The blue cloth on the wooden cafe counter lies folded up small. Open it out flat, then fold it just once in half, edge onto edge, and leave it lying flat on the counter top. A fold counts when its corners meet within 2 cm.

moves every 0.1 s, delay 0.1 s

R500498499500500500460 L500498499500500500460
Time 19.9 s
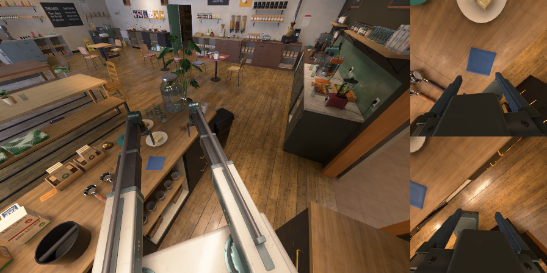C544 R482679441500600500595500532080e490616417 L400679413500600500595499531080e407616389

R497498499499503502460 L502498500500496503460
R492498498496509505460 L505497500500491507460
R487496498493515508460 L508496501500484511500
R482494498489521511466 L511494502501478514461
R478491498486524513500 L513492503503475516500
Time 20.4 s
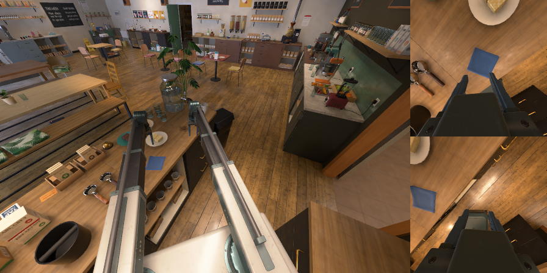C544 R477678440490599492598511515040e491616420 L402678414488599499587511548043e414616390

R477489498485524512500 L514490503505474517500
R477486497484524511500 L513488503506474517500
R477483497482524510500 L513486503508475518500
R477480497480522509500 L513483503509476518500
R477477497479521509500 L513481503511476517500
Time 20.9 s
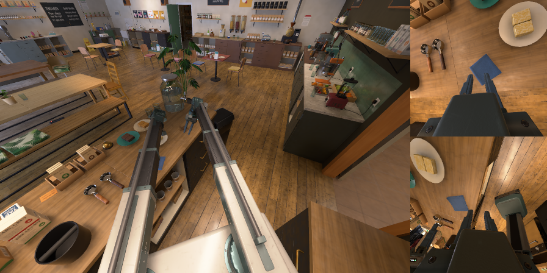C544 R465672439463589473589526463026e494616431 L410673416458591496548526584025e436616393

R477474497478521508500 L512479503513477517500
R477473497477520506500 L512477502514478517500
R478472498478517505500 L512477502514480517500
R479472498478515505500 L511477503514482516500
R484476498482512504500 L509480502512487513500
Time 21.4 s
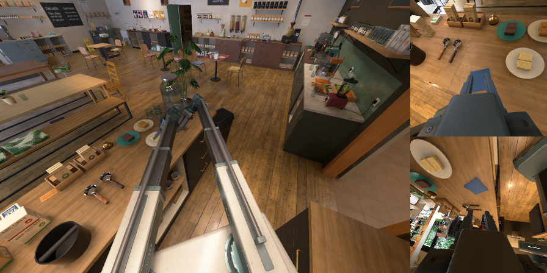C544 R452659438441568457566511426026e495616440 L416662418433574493502511599025e456616397

R490483498488508502500 L506486500508492508500
R494489498494504501500 L503491499505495504500
R498494498498501501500
L499497499500500500500
R500498499
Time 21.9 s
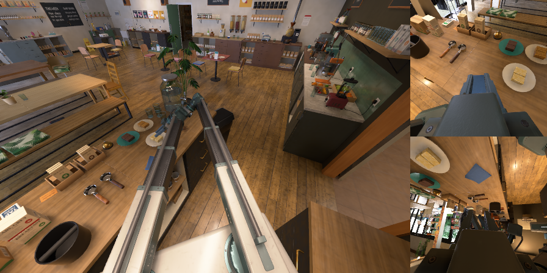C544 R448653438434559453558500419026e495616443 L418658419426566492489500599025e464616399

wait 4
R500499498 L500499498
R500503498e500505501 L500503498e500505501
R500508499e500510501 L500508499e500510502
R500513499e500515502 L500513499e500515502
R500517499e499519501 L500517499e500519501
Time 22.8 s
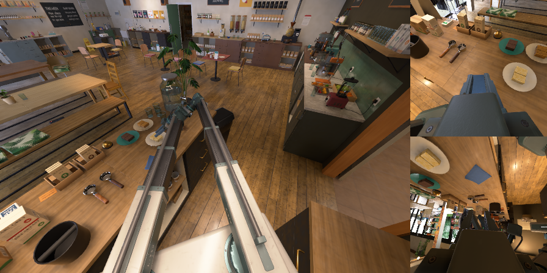C544 R448653438434559453558500419026e495616443 L418658419426567492490500599025e463616399

R500521499e499521501 L500521499e499521501
R500525499e498522500 L500525499e497522501
R500525498e497522499 L500525498e497522501
R499524498e498521500 L499524498e498521501
R500522499e499521501 L500522499e499521501
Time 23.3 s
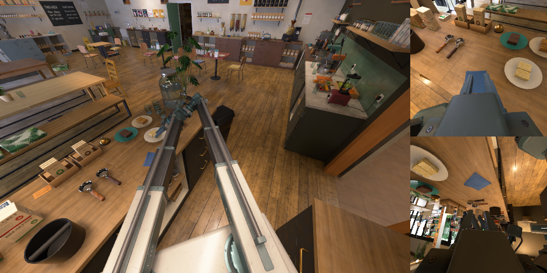C544 R448654438435560453558500419026e495616443 L419659419427568492490500599025e463616399

R500523499e499521501 L500523499e499521502
R500522499e499521501 L500522499e499521501
R500522498e499521501 L500522499e499521501
R500522499e499522501 L500522499e500522501
R500522499e499522501 L500522499e500522501
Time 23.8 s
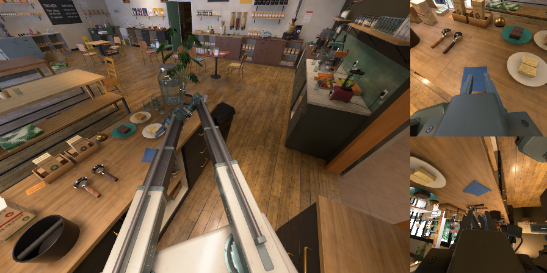C544 R448654438435560454558500419026e495616443 L418659419427568492490500599025e463616399

R500522499e499522501 L500522499e499522501
R500523499e499522500 L500523498e499522501
R500522499e499521501 L500522498e499521501
R500522498e499522500 L500523499e499522501
R500522498e499521500 L500523499e499521502
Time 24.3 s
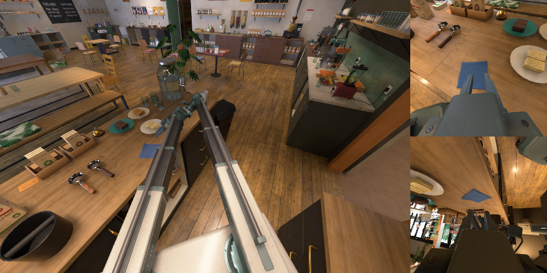C544 R448654438435560454558500419026e495616443 L418659419427568492490500599025e463616399

R500523499e499521501 L500523499e499521501
R500523499e499521501 L500522499e499521501
R500522499e499521501 L500522499e500521501
R500520499e500521501 L500521499e500521501
R500518499e501521502 L500518499e501521501
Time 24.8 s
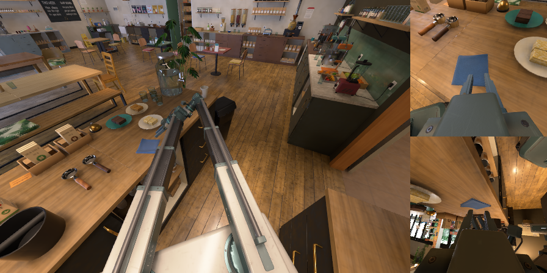C544 R448654438435560454558500419026e495616443 L418659419427568492490500599025e463616399

R500514499e501519502 L500513499e502519501
R500508499e500511502 L500507498e501511501
Re500504501 L500502498e500504501
hold
hold
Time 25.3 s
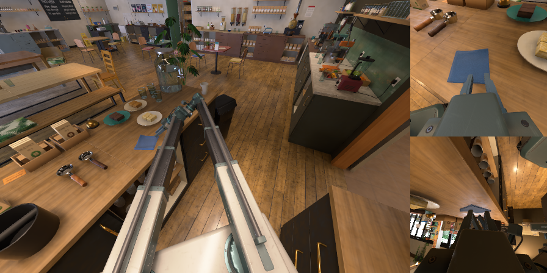C544 R448653438434559453558500419026e495616443 L418658419426566492490500599025e464616399

hold
L494504500500499496500
L488511502501498492500
L489515502502498489500
L494516501502499488500
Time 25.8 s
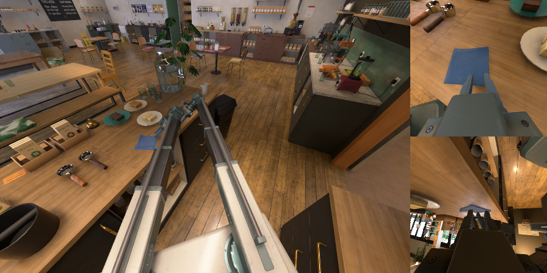C544 R448653438434559453558500419026e495616443 L415661420432572492488500599025e459616400

L497512499501500490500
L499507499501500493500
L500502499
L500499499500500499500
hold
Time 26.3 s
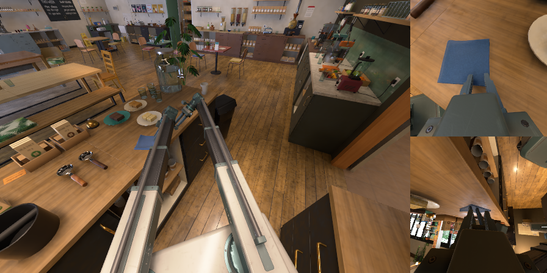C544 R448653438434559453558500419026e495616443 L414667420442581493487500599025e451616400

hold
L500499499500500500493
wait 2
L500499499500500500493
hold
L500498499500500500495
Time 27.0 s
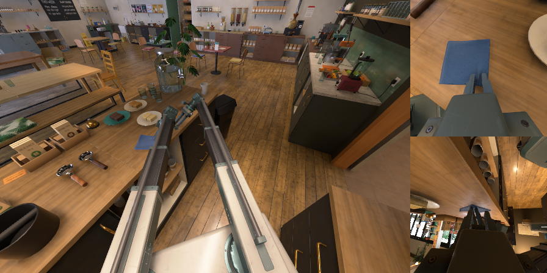C544 R448653438434559453558500419026e495616444 L414667420442581492487500599014e451616400

hold
L500499499500500500497
hold
L500498499500500500497
hold
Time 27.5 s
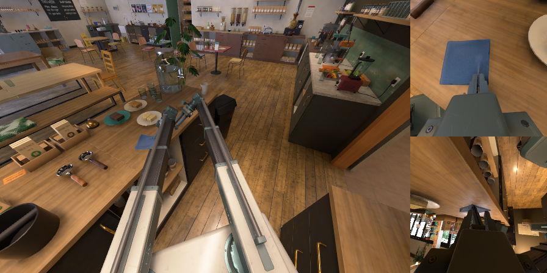C544 R448653438434559453558500419026e495616443 L414667420442581492487500599003e451616400

hold
hold
hold
L500499499500500500504
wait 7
R496499497500500499500 L498494497503500503500
R491501496501500499500 L496488495507501508500
R486502493502499498500 L492482492513501511500
R482503491502499497500 L488477490518501513500
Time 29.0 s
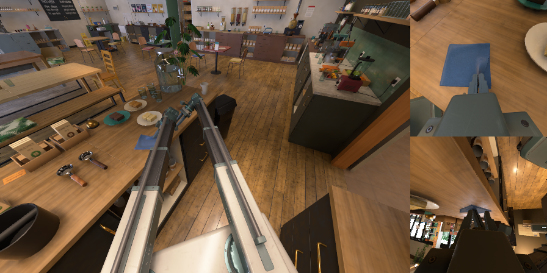C544 R446654437435560453558500419026e493616442 L413664419436577498488492599002e453616397

R477505490502499497500 L484476486521501512500
R475506490503499496500 L481477484521502509500
R473506488504499496500 L477479480520502506500
R472506488504499495500 L473481476519501503500
R473506488503498495500 L473486475515499502500
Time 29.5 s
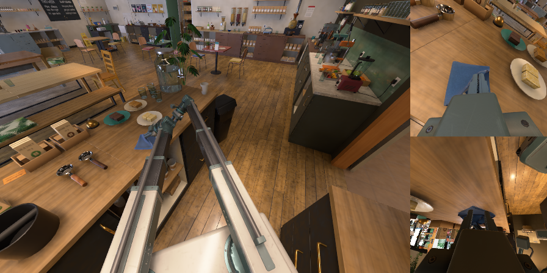C544 R432658431440567455560500420026e480616437 L402653410424560525494454589002e452616372

R477506491503499496500 L476492478509498500500
R485503493 L482495484505498500500
R492501495501500499500 L489497490
R497499498 L496498495
hold
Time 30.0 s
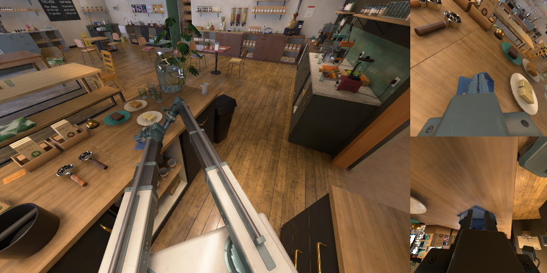C544 R423661428445572457561500421026e468616432 L393651402423556531492443582002e444616358

R500498499
hold
L500498499501500500500
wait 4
R501498498
hold
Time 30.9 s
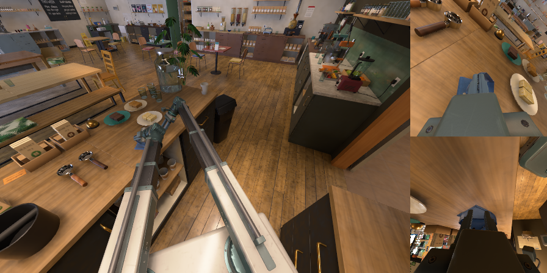C544 R423661428445571457561500421026e468616432 L393651402423556531492443582002e443616357

hold
hold
R493499495501499500500
R486500490501499499500
R483501487501500498500
R484502488502500498500
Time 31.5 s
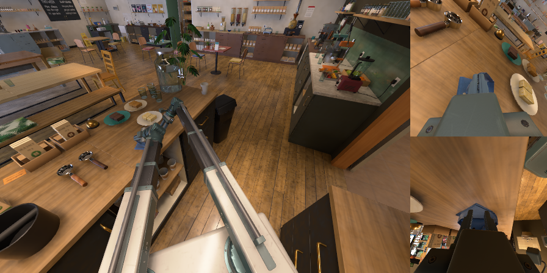C544 R419661425446572457562500421026e465616430 L393651402423556531492443582002e443616357

R485504489503500497500
R486505490503500496500
R492505494503500496500
R498505498503500496500
L501498499
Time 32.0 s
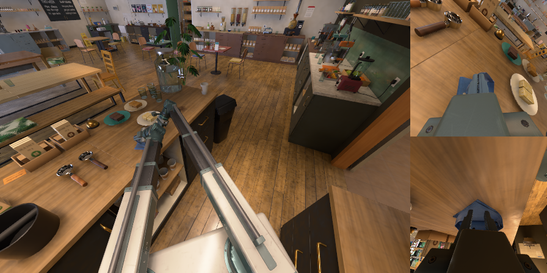C544 R413665420451578461562500421026e456616423 L393651402423556531492443582002e444616357

R501499499
hold
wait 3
R500499499501500499500
R500500499
hold
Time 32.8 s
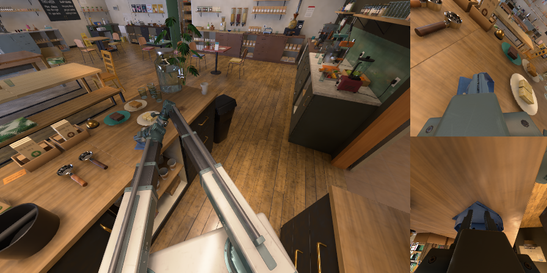C544 R413666420452579462562500421026e455616422 L393651402423556531492443582002e444616357

hold
hold
hold
R501499499501500499500
R501500499
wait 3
R500499499501500499500
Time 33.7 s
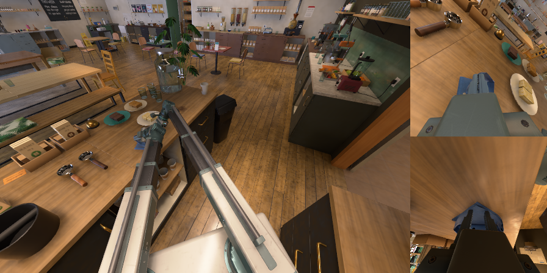C544 R413666420453580463562500421026e454616422 L393651402423556531492443582002e444616357

R500500499
hold
L500499499
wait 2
R501500499500500499493
hold
R500499499
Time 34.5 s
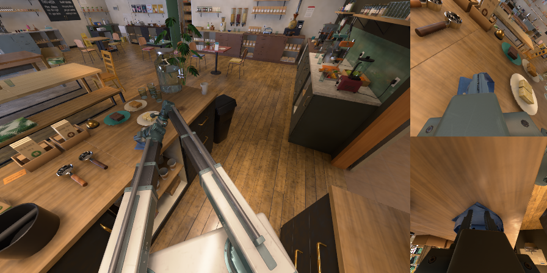C544 R413667421454581464562500421026e454616422 L393651402423556531492443582002e443616358

hold
R500499500500500500493
hold
R501499499501500500495
hold
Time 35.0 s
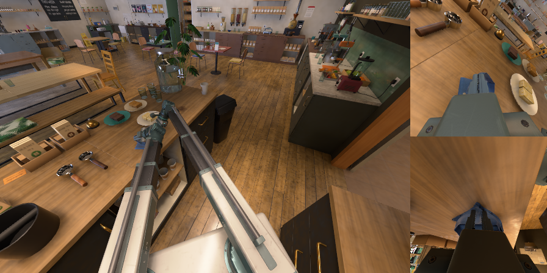C544 R413667421454581463562500421008e454616422 L393651402423556531492443582002e443616358

R501499499500501499497
hold
R500499500500500500497
hold
hold
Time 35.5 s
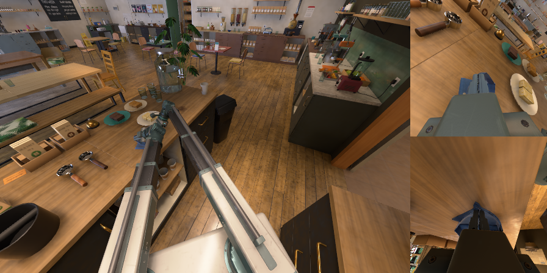C544 R413666421454581464561500421002e454616422 L393651402423556531492443582002e443616358

R499492500500500505504 L494494500503504502500
R496484501499499512500 L486488502506510504500
R493474502500499520500 L477482503510516505500
R491465503502500526500 L472476504513521505500
R490462503505501527500 L471474503514524504500
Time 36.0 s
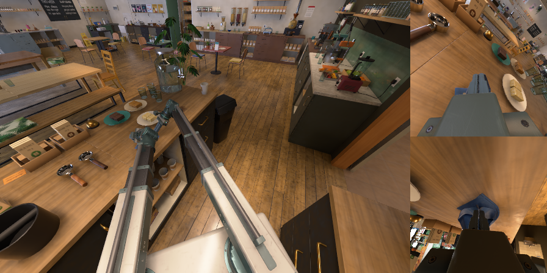C544 R411659421437568463561513422002e459616423 L385646403428547550509435575002e437616349

R490464504508501525500 L473475503514524503500
R490470504508502520500 L477478502511520502500
R492476504507502515500 L482483501509516502500
R494482502506502511500 L488487501506512501500
R496486501505501508500 L490489500505509501500
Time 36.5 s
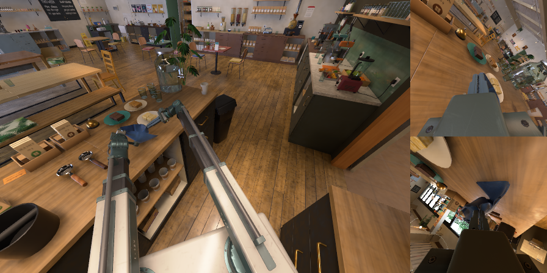C544 R406644424415544472548544424002e469616420 L372635405451531581536422551002e415616332

R496488501504501506500 L492490500504507500500
R496489502504501505500 L492491500503507500500
R496489501504501505500 L493492500503507500500
R496488501504502506500 L493492500503507500500
R495487501505502506500 L492491500503508501500
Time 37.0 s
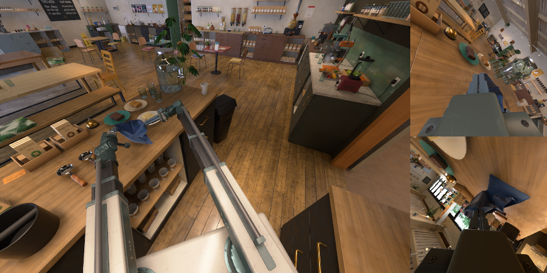C544 R403638425409536477540555427002e470616418 L367631405462524589543419540002e405616328

R494486502507502507500 L491489500504510501500
R490482504509503509500 L487487500506514500500
R487478505512504511500 L483483501507518500500
R482473507516505513500 L478479501509522501500
R477469510519506515500 L474475500510525502500
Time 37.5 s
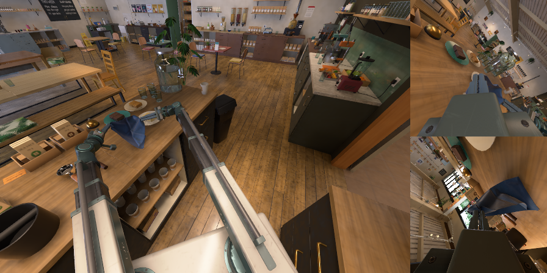C544 R397630428403522487525573436002e469616414 L359625406486515598551416520002e387616325

R473467512520506515500 L472474498511526503500
R471468514521507514500 L473475498511526503500
R468469515522507513500 L475475497512526505500
R464471516522507512500 L476476495513526506500
R461473518521507510500 L477478494513524508500
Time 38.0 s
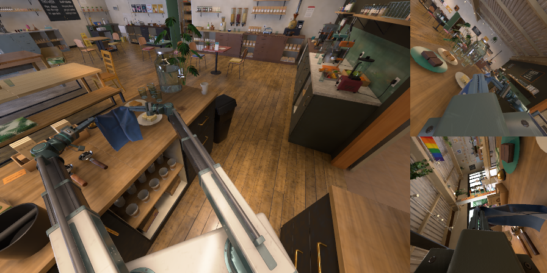C544 R381614435400497503496595469002e457616412 L344613405533495594557421476002e346616329

R458475519520506509500 L479479493515522509500
R459478519518504507500 L482481492515519509500
R464483517515503506500 L486484493514515509500
R474487511510501504500 L492488494511509507500
R485491507506501502500 L497492496507505504500
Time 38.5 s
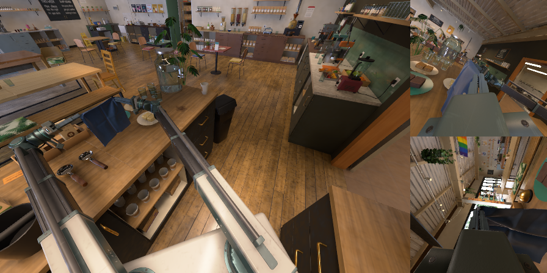C544 R358604445402481507481598502002e436616419 L333605401565481573554443438002e314616339

R495495502 L500494498503502502500
hold
R502497499 L502497499
hold
hold
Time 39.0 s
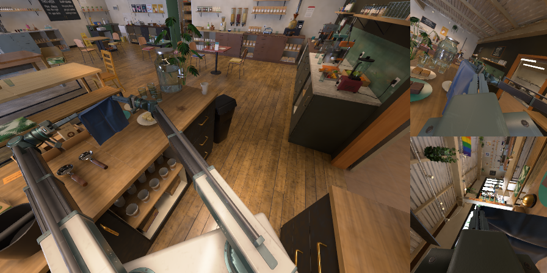C544 R355604446402480508480598505002e431616421 L332604400568480571553447434002e310616341

hold
hold
hold
hold
hold
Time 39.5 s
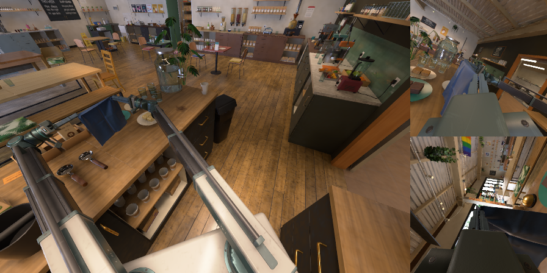C544 R356604446402480508480598505002e431616421 L332604400568480571553447434002e310616341

hold
hold
hold
hold
hold
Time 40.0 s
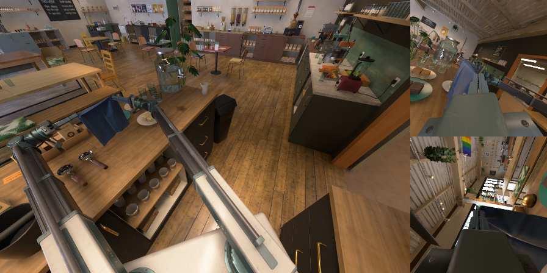C544 R356604446402480508480598505002e431616421 L332604400568480571553447434002e310616341

hold
hold
hold
hold
hold
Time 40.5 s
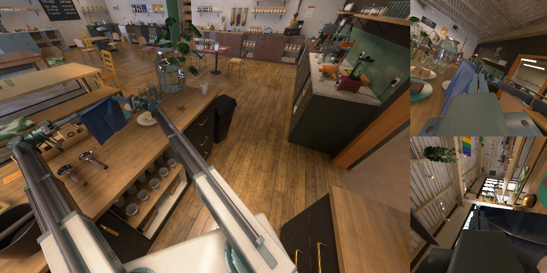C544 R356604446402480508480598505002e431616421 L332604400568480571553447434002e310616341

hold
hold
hold
hold
hold
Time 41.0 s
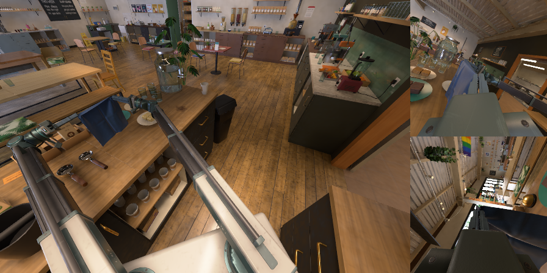C544 R356604446402480508480598505002e431616421 L332604400568480571553447434002e310616341

hold
hold
hold
hold
hold
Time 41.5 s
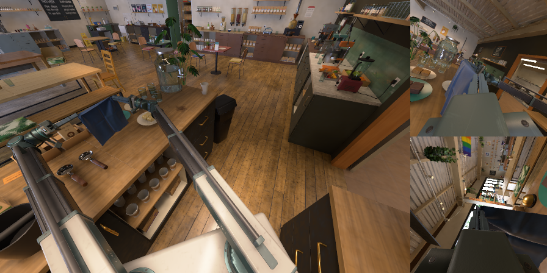C544 R356604446402480508480598505002e431616421 L332604400568480571553447434002e310616341

hold
hold
hold
hold
hold
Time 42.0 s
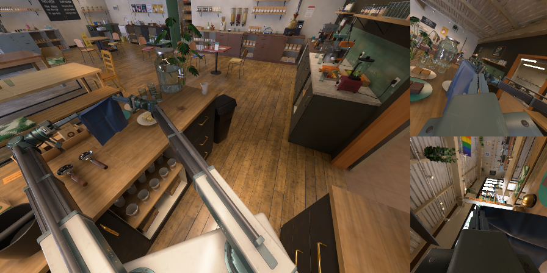C544 R356604446402480508480598505002e431616421 L332604400568480571553447434002e310616341

hold
hold
hold
hold
hold
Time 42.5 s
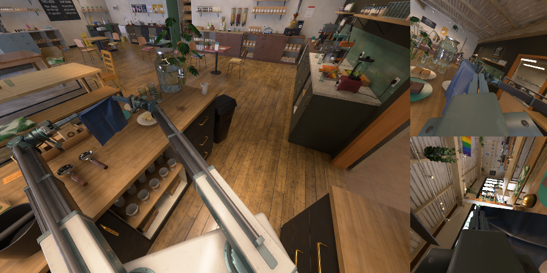C544 R356604446402480508480598505002e431616421 L332604400568480571553447434002e310616341

hold
hold
hold
hold
hold
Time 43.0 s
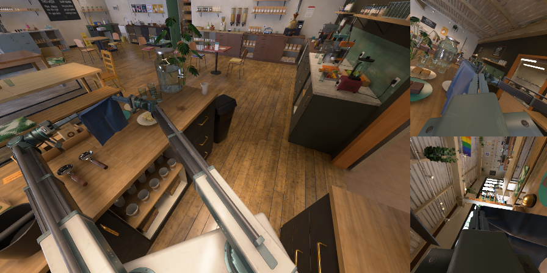C544 R356604446402480508480598505002e431616421 L332604400568480571553447434002e310616341

hold
hold
hold
hold
hold
R508503496504497497500 L508503495498500503500
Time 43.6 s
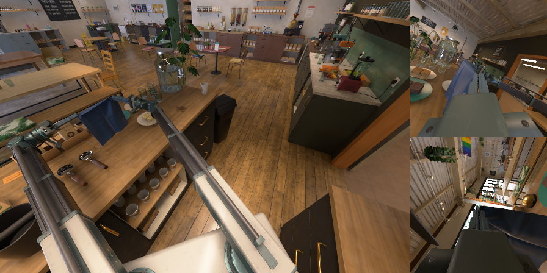C544 R356604446402480508480598505002e431616421 L332604400568480571553447434002e310616341

R516510492509494493500 L516511491497500506500
R525518488514490490500 L525518487495499509500
R530525485517488487500 L530524485493499512500
R532528483519487487500 L532528484493498513500
R532528483521487488500 L532528483493498513500
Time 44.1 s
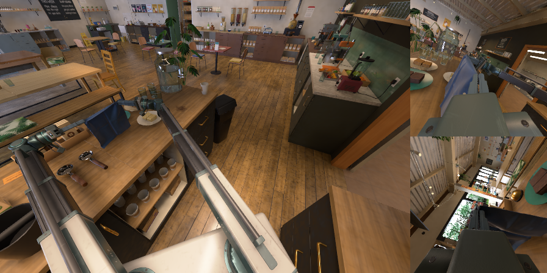C544 R365612442401493492492597523002e440616426 L342612396568494573560449439002e319616335

R532529483522487489500 L532529483493497514500
R533529484522487490500 L532529483493497515500
R532528483522487491500 L532528483494497515500
R533529483522487491500 L532529483493496515500
R532528483522487492500 L532528484493496515500
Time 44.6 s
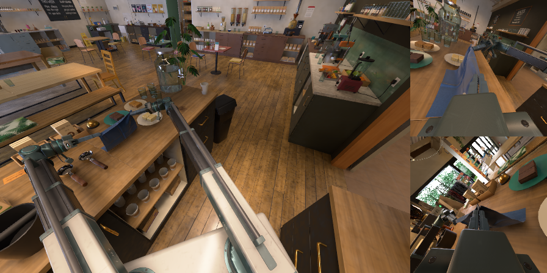C544 R382629433406520471498580560002e453616429 L359629387562520576576460448002e340616324

R532528483523487492500 L532528483493496515500
R532529484523488492500 L531529483492496516500
R533529483523488492500 L532529483491496516500
R532528483522488492500 L532528483491496516500
R532529483522488491500 L532529483490496516500
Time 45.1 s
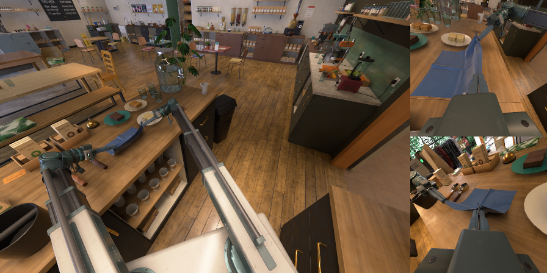C544 R400645425419546465490548587002e462616424 L376645379547547575588477460002e366616315

R532529484522488490500 L532529483488496516500
R531528484521488489500 L531528484487497516500
R527524486518490490500 L527524486488497514500
R521519488514492491500 L521518488490498510500
R514512492509494494500 L513512491493499506500
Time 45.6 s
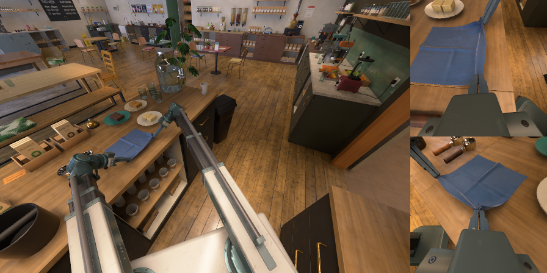C544 R416661416436572472474514596002e467616412 L393661371524572565595496469002e394616311

R508506496506497496500 L507506495495499504500
R504502498503499498500 L504502498
L502500498499500501500
hold
L501498499
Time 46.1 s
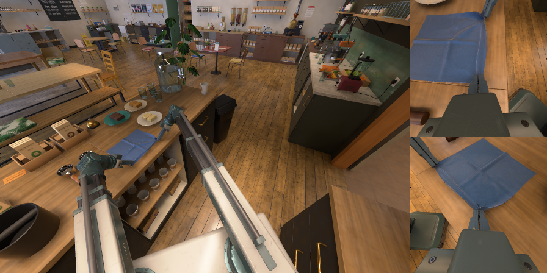C544 R420665414442578476469506595002e468616407 L397665368518579559595500470002e400616311

R501498499
hold
R501498499500500500520 L500498499500500500520
hold
hold
L501498499
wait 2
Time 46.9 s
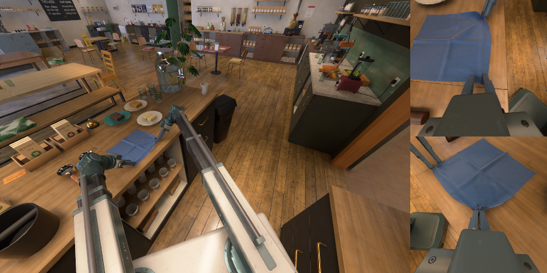C544 R420665414442578476470506595009e468616407 L397665368519579559595500470022e400616311

hold
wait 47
R501497499500499501500 L501497499501500500500
R501495499500497502500 L501495499502499499500
R501493500499493504500 L501493499504497499500
R501489501499489506500 L500490498506495499500
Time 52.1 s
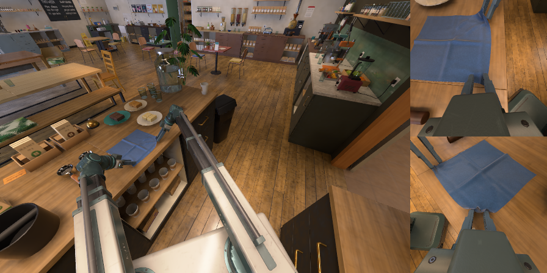C544 R420664414442577475467506594022e468616408 L397665368519578560596500471022e400616311

R503488502499485507500 L500489495506494499500
R506490504500481506500 L499490492506493499500
R507493506501481505500 L498492490504492499500
R507496507502485503500 L498497490501494500500
R506498504501491501500 L499499492500496500500
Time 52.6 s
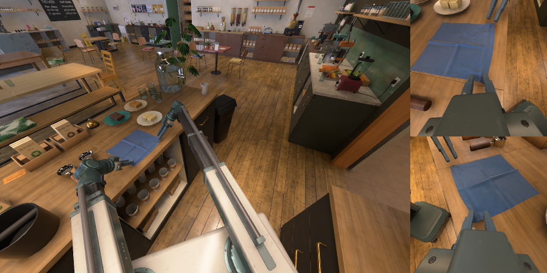C544 R422660416444571457441502581022e468616421 L396660365512571569598500483022e404616302

R504499501501496500500 L500499496500498500500
hold
R500498499
hold
hold
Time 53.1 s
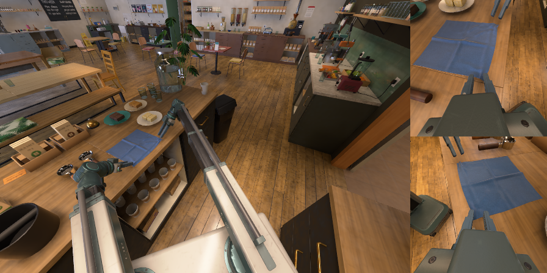C544 R424660418447571454434500575022e467616424 L396660363510571570599500486022e406616300

hold
hold
R499502497502500498500 L502502505497501501500
R497507494503499495500 L504507511494502501500
R496511495505499493500 L504511510492501501500
R497512497507499493500 L502513507491501502500
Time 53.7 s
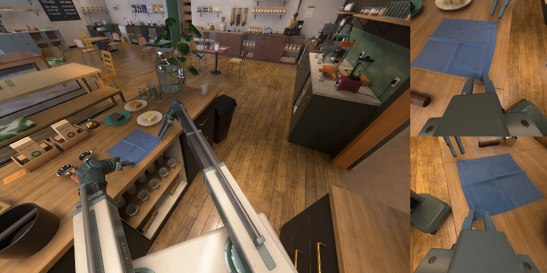C544 R423662417450574455434500575022e465616423 L397662366510574566599500485022e405616305

R499509497506499494500 L502509503492501502500
R501505498504500495500 L501506499494500501500
R501502500
hold
hold
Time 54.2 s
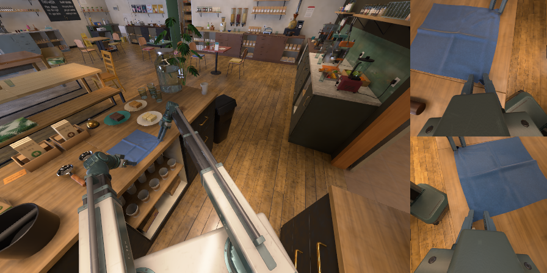C544 R422667416457582461433500574022e460616418 L397667368509582557599500484022e405616312

hold
R500500499500500500493 L500500499500500500493
hold
L501500499
R500500499500500500504 L501500499500501500504
L500500500500501500494
R501500500500500500494
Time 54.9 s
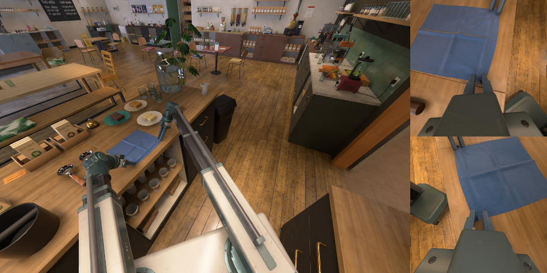C544 R422667416457582461433500574016e460616419 L397667368510582557599500484015e405616312

hold
L500499499500500501504
hold
R500500499501500499497 L500500500499500500500
L500500500499500500497
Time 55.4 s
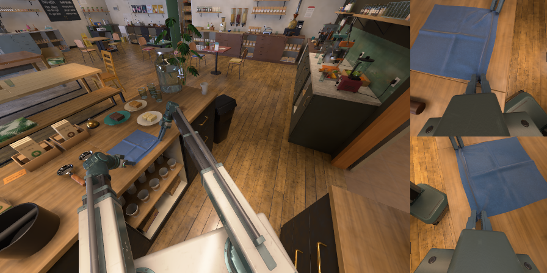C544 R422667416457582461433500574006e460616419 L397667368509582557599500484009e405616312

R500500500500500499497
hold
L500499500500500500504
hold
R500500500501500500497 L500500500499500500504
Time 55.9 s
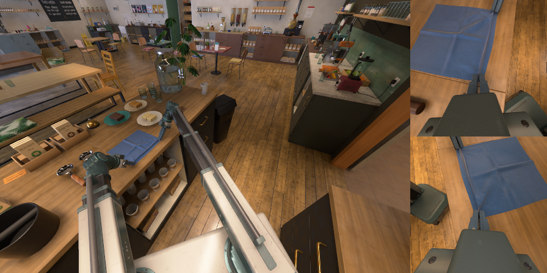C544 R422667416457582461433500574002e460616419 L397667368509581557599500484003e405616312

hold
hold
R500500500500500499504
L500499500500500501504
hold
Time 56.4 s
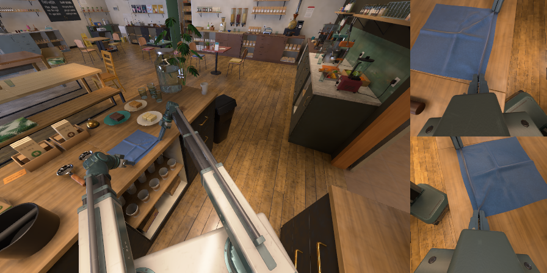C544 R422667416457582461433500574002e460616419 L397667368509582557599500484002e405616312

L500500500499500500500
hold
hold
R499495500496503501500 L500494500503501497500
R498488500491507503500 L500488501507501493500
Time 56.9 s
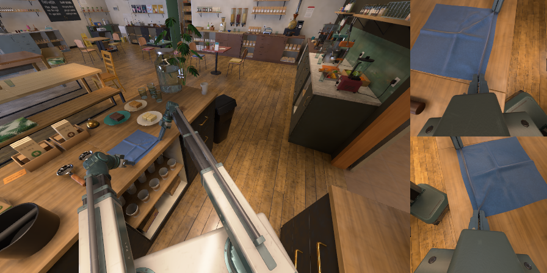C544 R422667416457581461434501575002e460616419 L397667368510581557599500484002e405616312

R498480499485511504500 L499481501509501487500
R499473498481514505500 L500474501511502483500
R498470499479514505500 L500471501511504480500
R498468499477514504500 L500469501509505478500
R499468499476513503500 L500468502507505477500
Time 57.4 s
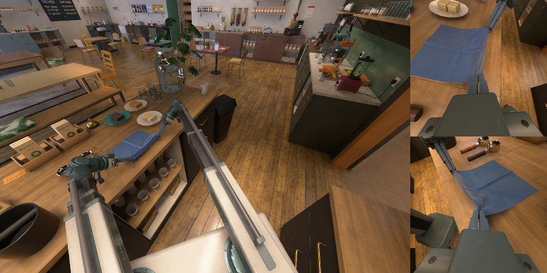C544 R421655416441563449452524584002e467616425 L397655369534563570594474477002e394616307

R500467498476512502500 L501467501505505477500
R500465498476511502500 L501466500504506477500
R500464497475510502500 L502465500502507476500
R501463497475508501500 L503464500501508476500
R502462497474507501500 L503462499500508477500
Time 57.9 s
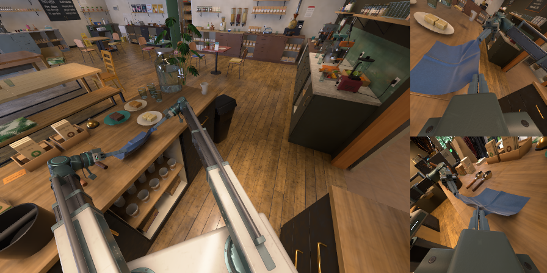C544 R420638415428535440468560573002e474616430 L397638370564536568571439465002e377616309

R503461497474506501500 L504461498500507477500
R504460496474505502500 L505460498500507477500
R505458496473504503500 L507459498501507477500
R506458495473503503500 L508458497502506478500
R507459495475501504500 L508459496503504480500
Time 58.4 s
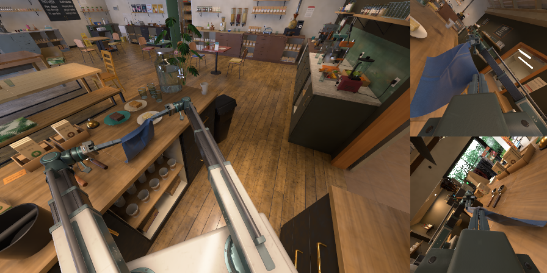C544 R422618414422503437473588538002e479616430 L399618369581503558534417457002e367616315

R507462495478500504500 L508463496504503483500
R505472496484499504500 L507472497504501488500
R504481497490499503500 L505481498503500492500
R502490498
L501496499
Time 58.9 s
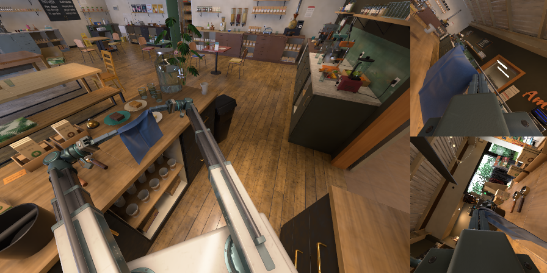C544 R425604412423480440468594509002e481616427 L402604368581481555513414451002e369616316

hold
hold
R501498499
hold
hold
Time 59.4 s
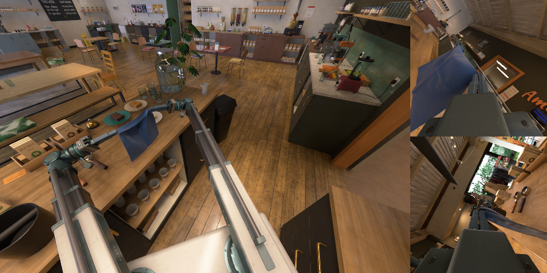C544 R425604412423480440468594509002e481616427 L402604368581480555512414451002e369616316

hold
hold
hold
hold
hold
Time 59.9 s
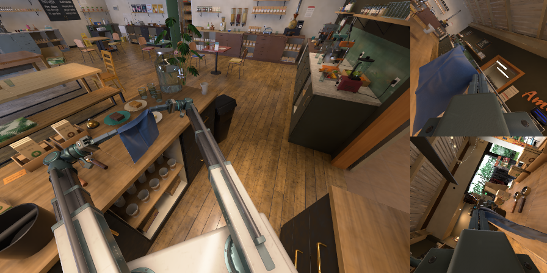C544 R425604412423480440468594509002e481616427 L402604368581480555512414451002e369616316

hold
hold
hold
hold
hold
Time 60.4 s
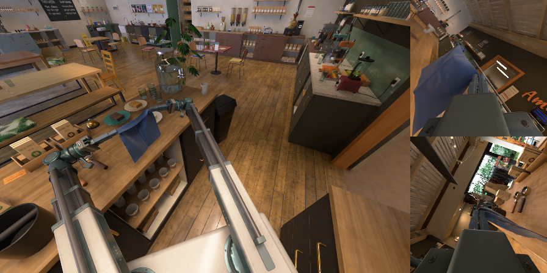C544 R425604412423480440468594509002e481616427 L402604368581480555512414451002e369616316

hold
hold
hold
hold
hold
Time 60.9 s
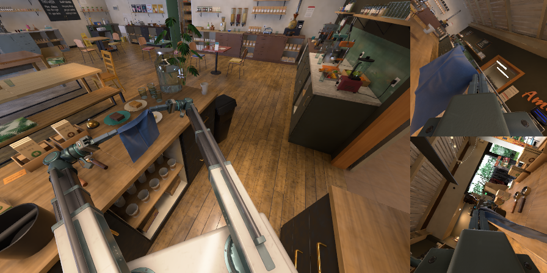C544 R425604412423480440468594509002e481616427 L402604368581480555512414451002e369616316

hold
hold
hold
hold
hold
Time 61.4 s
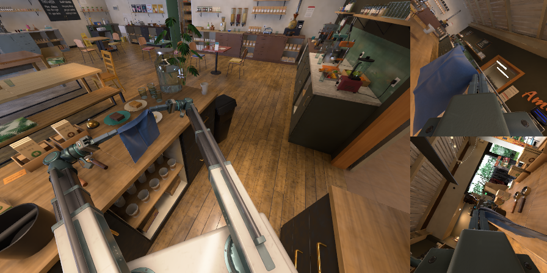C544 R425604412423480440468594509002e481616427 L402604368581480555512414451002e369616316

hold
hold
hold
hold
hold
R495504502500499497500 L495503502498500501500
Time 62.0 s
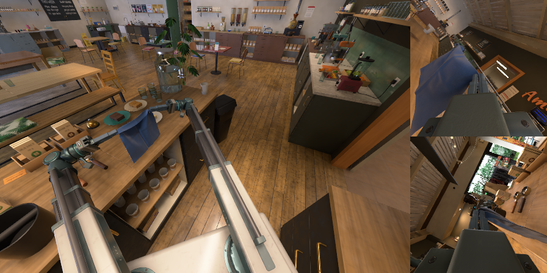C544 R425604412423480440468594509002e481616427 L402604368581480555512414451002e369616316

R489510506500498493500 L489510505496501503500
R481516510501497491500 L481517509495501506500
R476522512503497489500 L476522512494500508500
R474524513506499490500 L474525513493500509500
R475524513508501491500 L475525513493500510500
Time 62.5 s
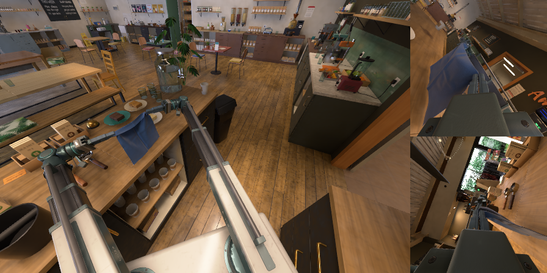C544 R415612417424493436482598511002e474615433 L392612372583494556521411459002e361615320

R475524513510503492500 L475524513494499511500
R475524513513504494500 L474524513495498512500
R475524513515505496500 L474524513496498512500
R475524513517506497500 L474523513496498512500
R477522513517506497500 L476522511497498512500
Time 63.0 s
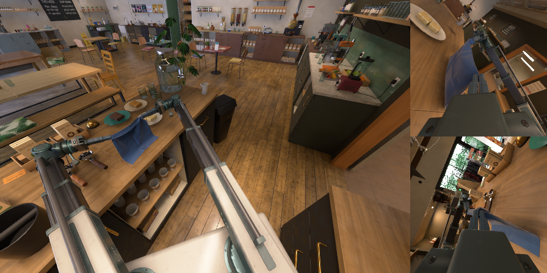C544 R400626425420515442494594534002e462616438 L377626380581516557539414468002e347616327

R480519512517506498500 L479519510498498511500
R486513508513505499500 L486513507498499508500
R492507504509503499500 L492508504499499506500
R497502501 L497503501
L500499500
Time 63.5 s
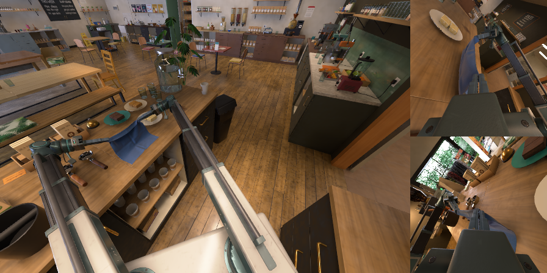C544 R392635429416529454499583555002e456616436 L368635384576530558553420472002e340616332

hold
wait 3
R504501499504498500500 L506501497500499503500
R507505497508495500500 L512506494501498506500
R512510495511491499500 L519511490501498509500
R515515494514488498500 L523514488500498512500
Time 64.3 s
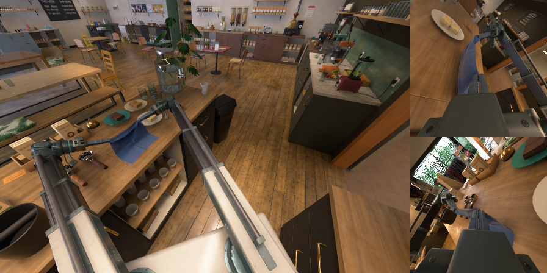C544 R393636429418532453497580560002e456616436 L371636383573532560557422473002e344616330

R517517494516487498500 L523517488500499513500
R518518493516486499500 L523519488499499513500
R518520493517486499500 L522520489499499514500
R519521493518485499500 L521521489499499516500
R519520493519484499500 L517521490499498518500
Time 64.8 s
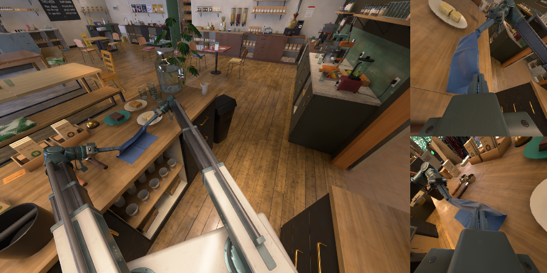C544 R401646426431548447481559578002e456616437 L383647378562549561574437475002e362616322

R517520494520484500500 L515520492500497519500
R514518494520483501500 L512518493500496520500
R511516495519483502500 L509516494500495520500
R509515497519482502500 L507515495500495520500
R507514498518482503500 L506514496499494520500
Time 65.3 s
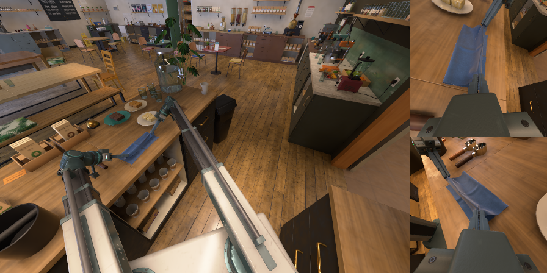C544 R410658423446567449454528584002e454616433 L390658374537568564593468480002e384616316

R505512499516483503500 L505512497498494519500
R504509499514484503500 L504509497497495516500
R503506499510488502500 L502506498497496512500
R502503499506493501500 L501502498498497507500
L501500499
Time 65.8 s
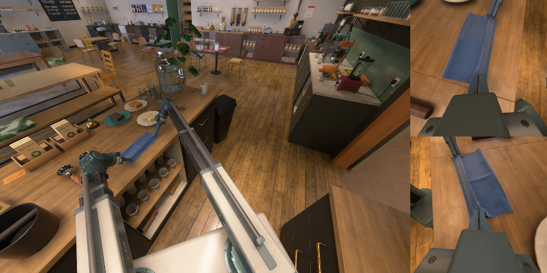C544 R412665423457578454429502571002e451616430 L392665373508578562600498490002e402616313

hold
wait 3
R501498499500500500520 L501498499500500500520
hold
hold
hold
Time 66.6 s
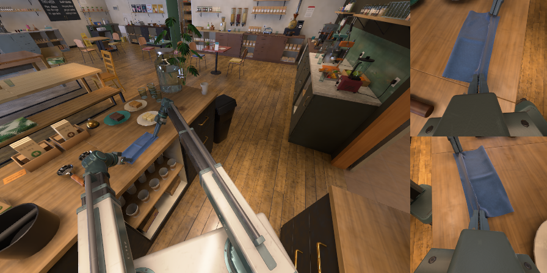C544 R412665423458578455428501569002e450616430 L392665373505579562600500492002e403616314

hold
hold
hold
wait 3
R500497500500500501500
R500495499498501502500 L501495498503500500500
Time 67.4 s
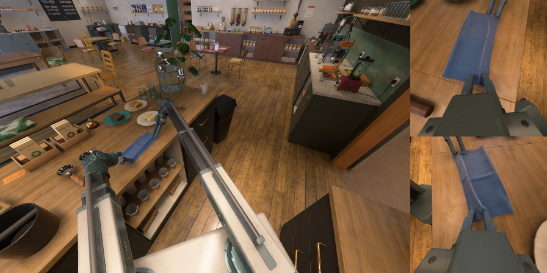C544 R412665423458578455428501569022e450616430 L392665373505579562600500492022e403616314

R501490499496503504500 L502490498506499500500
R501482499493505508500 L503483497511498499500
R503474500490508512500 L503475496516498499500
R507467501488512515500 L499467495519497499500
R514464504488515516500 L493464494520495499500
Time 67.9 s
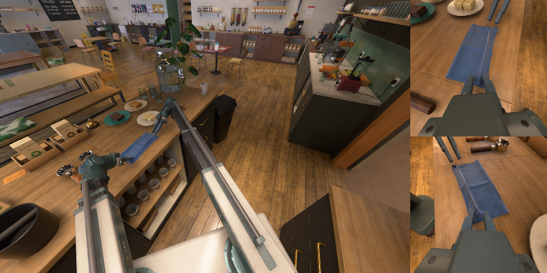C544 R412658423445568451433500574022e458616432 L393658372504568573600500494022e405616306

R524464508490518516500 L483464493519494499500
R532468511492518514500 L476469492516495500500
R531477511495515510500 L475478494511496500500
R524487508498510506500 L480487496506497500500
R513494504 L489493498503498500500
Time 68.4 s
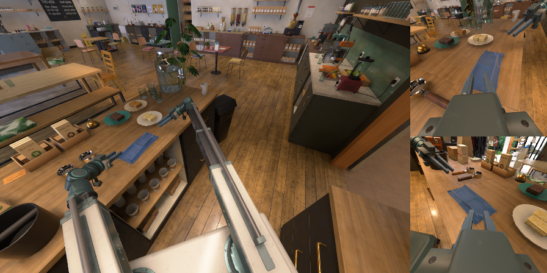C544 R425643428418542462459500591022e484616428 L383643368497543590600500503022e402616294

hold
R501498500500500500500 L500498499
hold
hold
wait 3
L502498498
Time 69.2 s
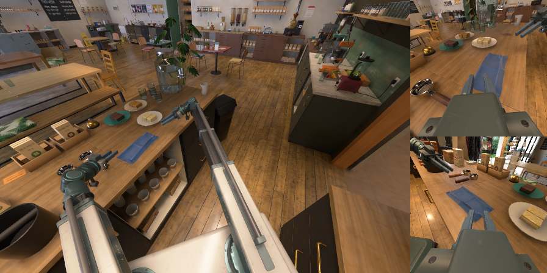C544 R428641430415540466462500593022e489616428 L380641368496541591600500505022e400616293

hold
hold
hold
hold
hold
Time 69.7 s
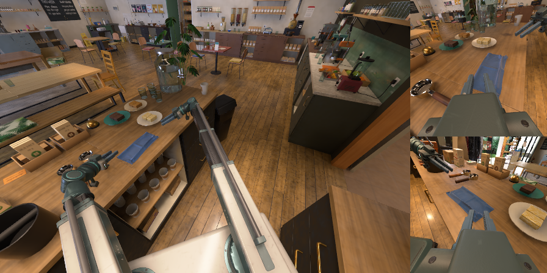C544 R428641430415540466462500593022e489616428 L380641367496541591600500505022e401616293

hold
hold
hold
hold
hold
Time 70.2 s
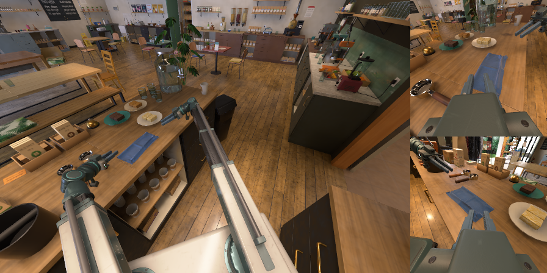C544 R428641430415540466462500593022e489616428 L380641368496541591600500505022e401616293

done
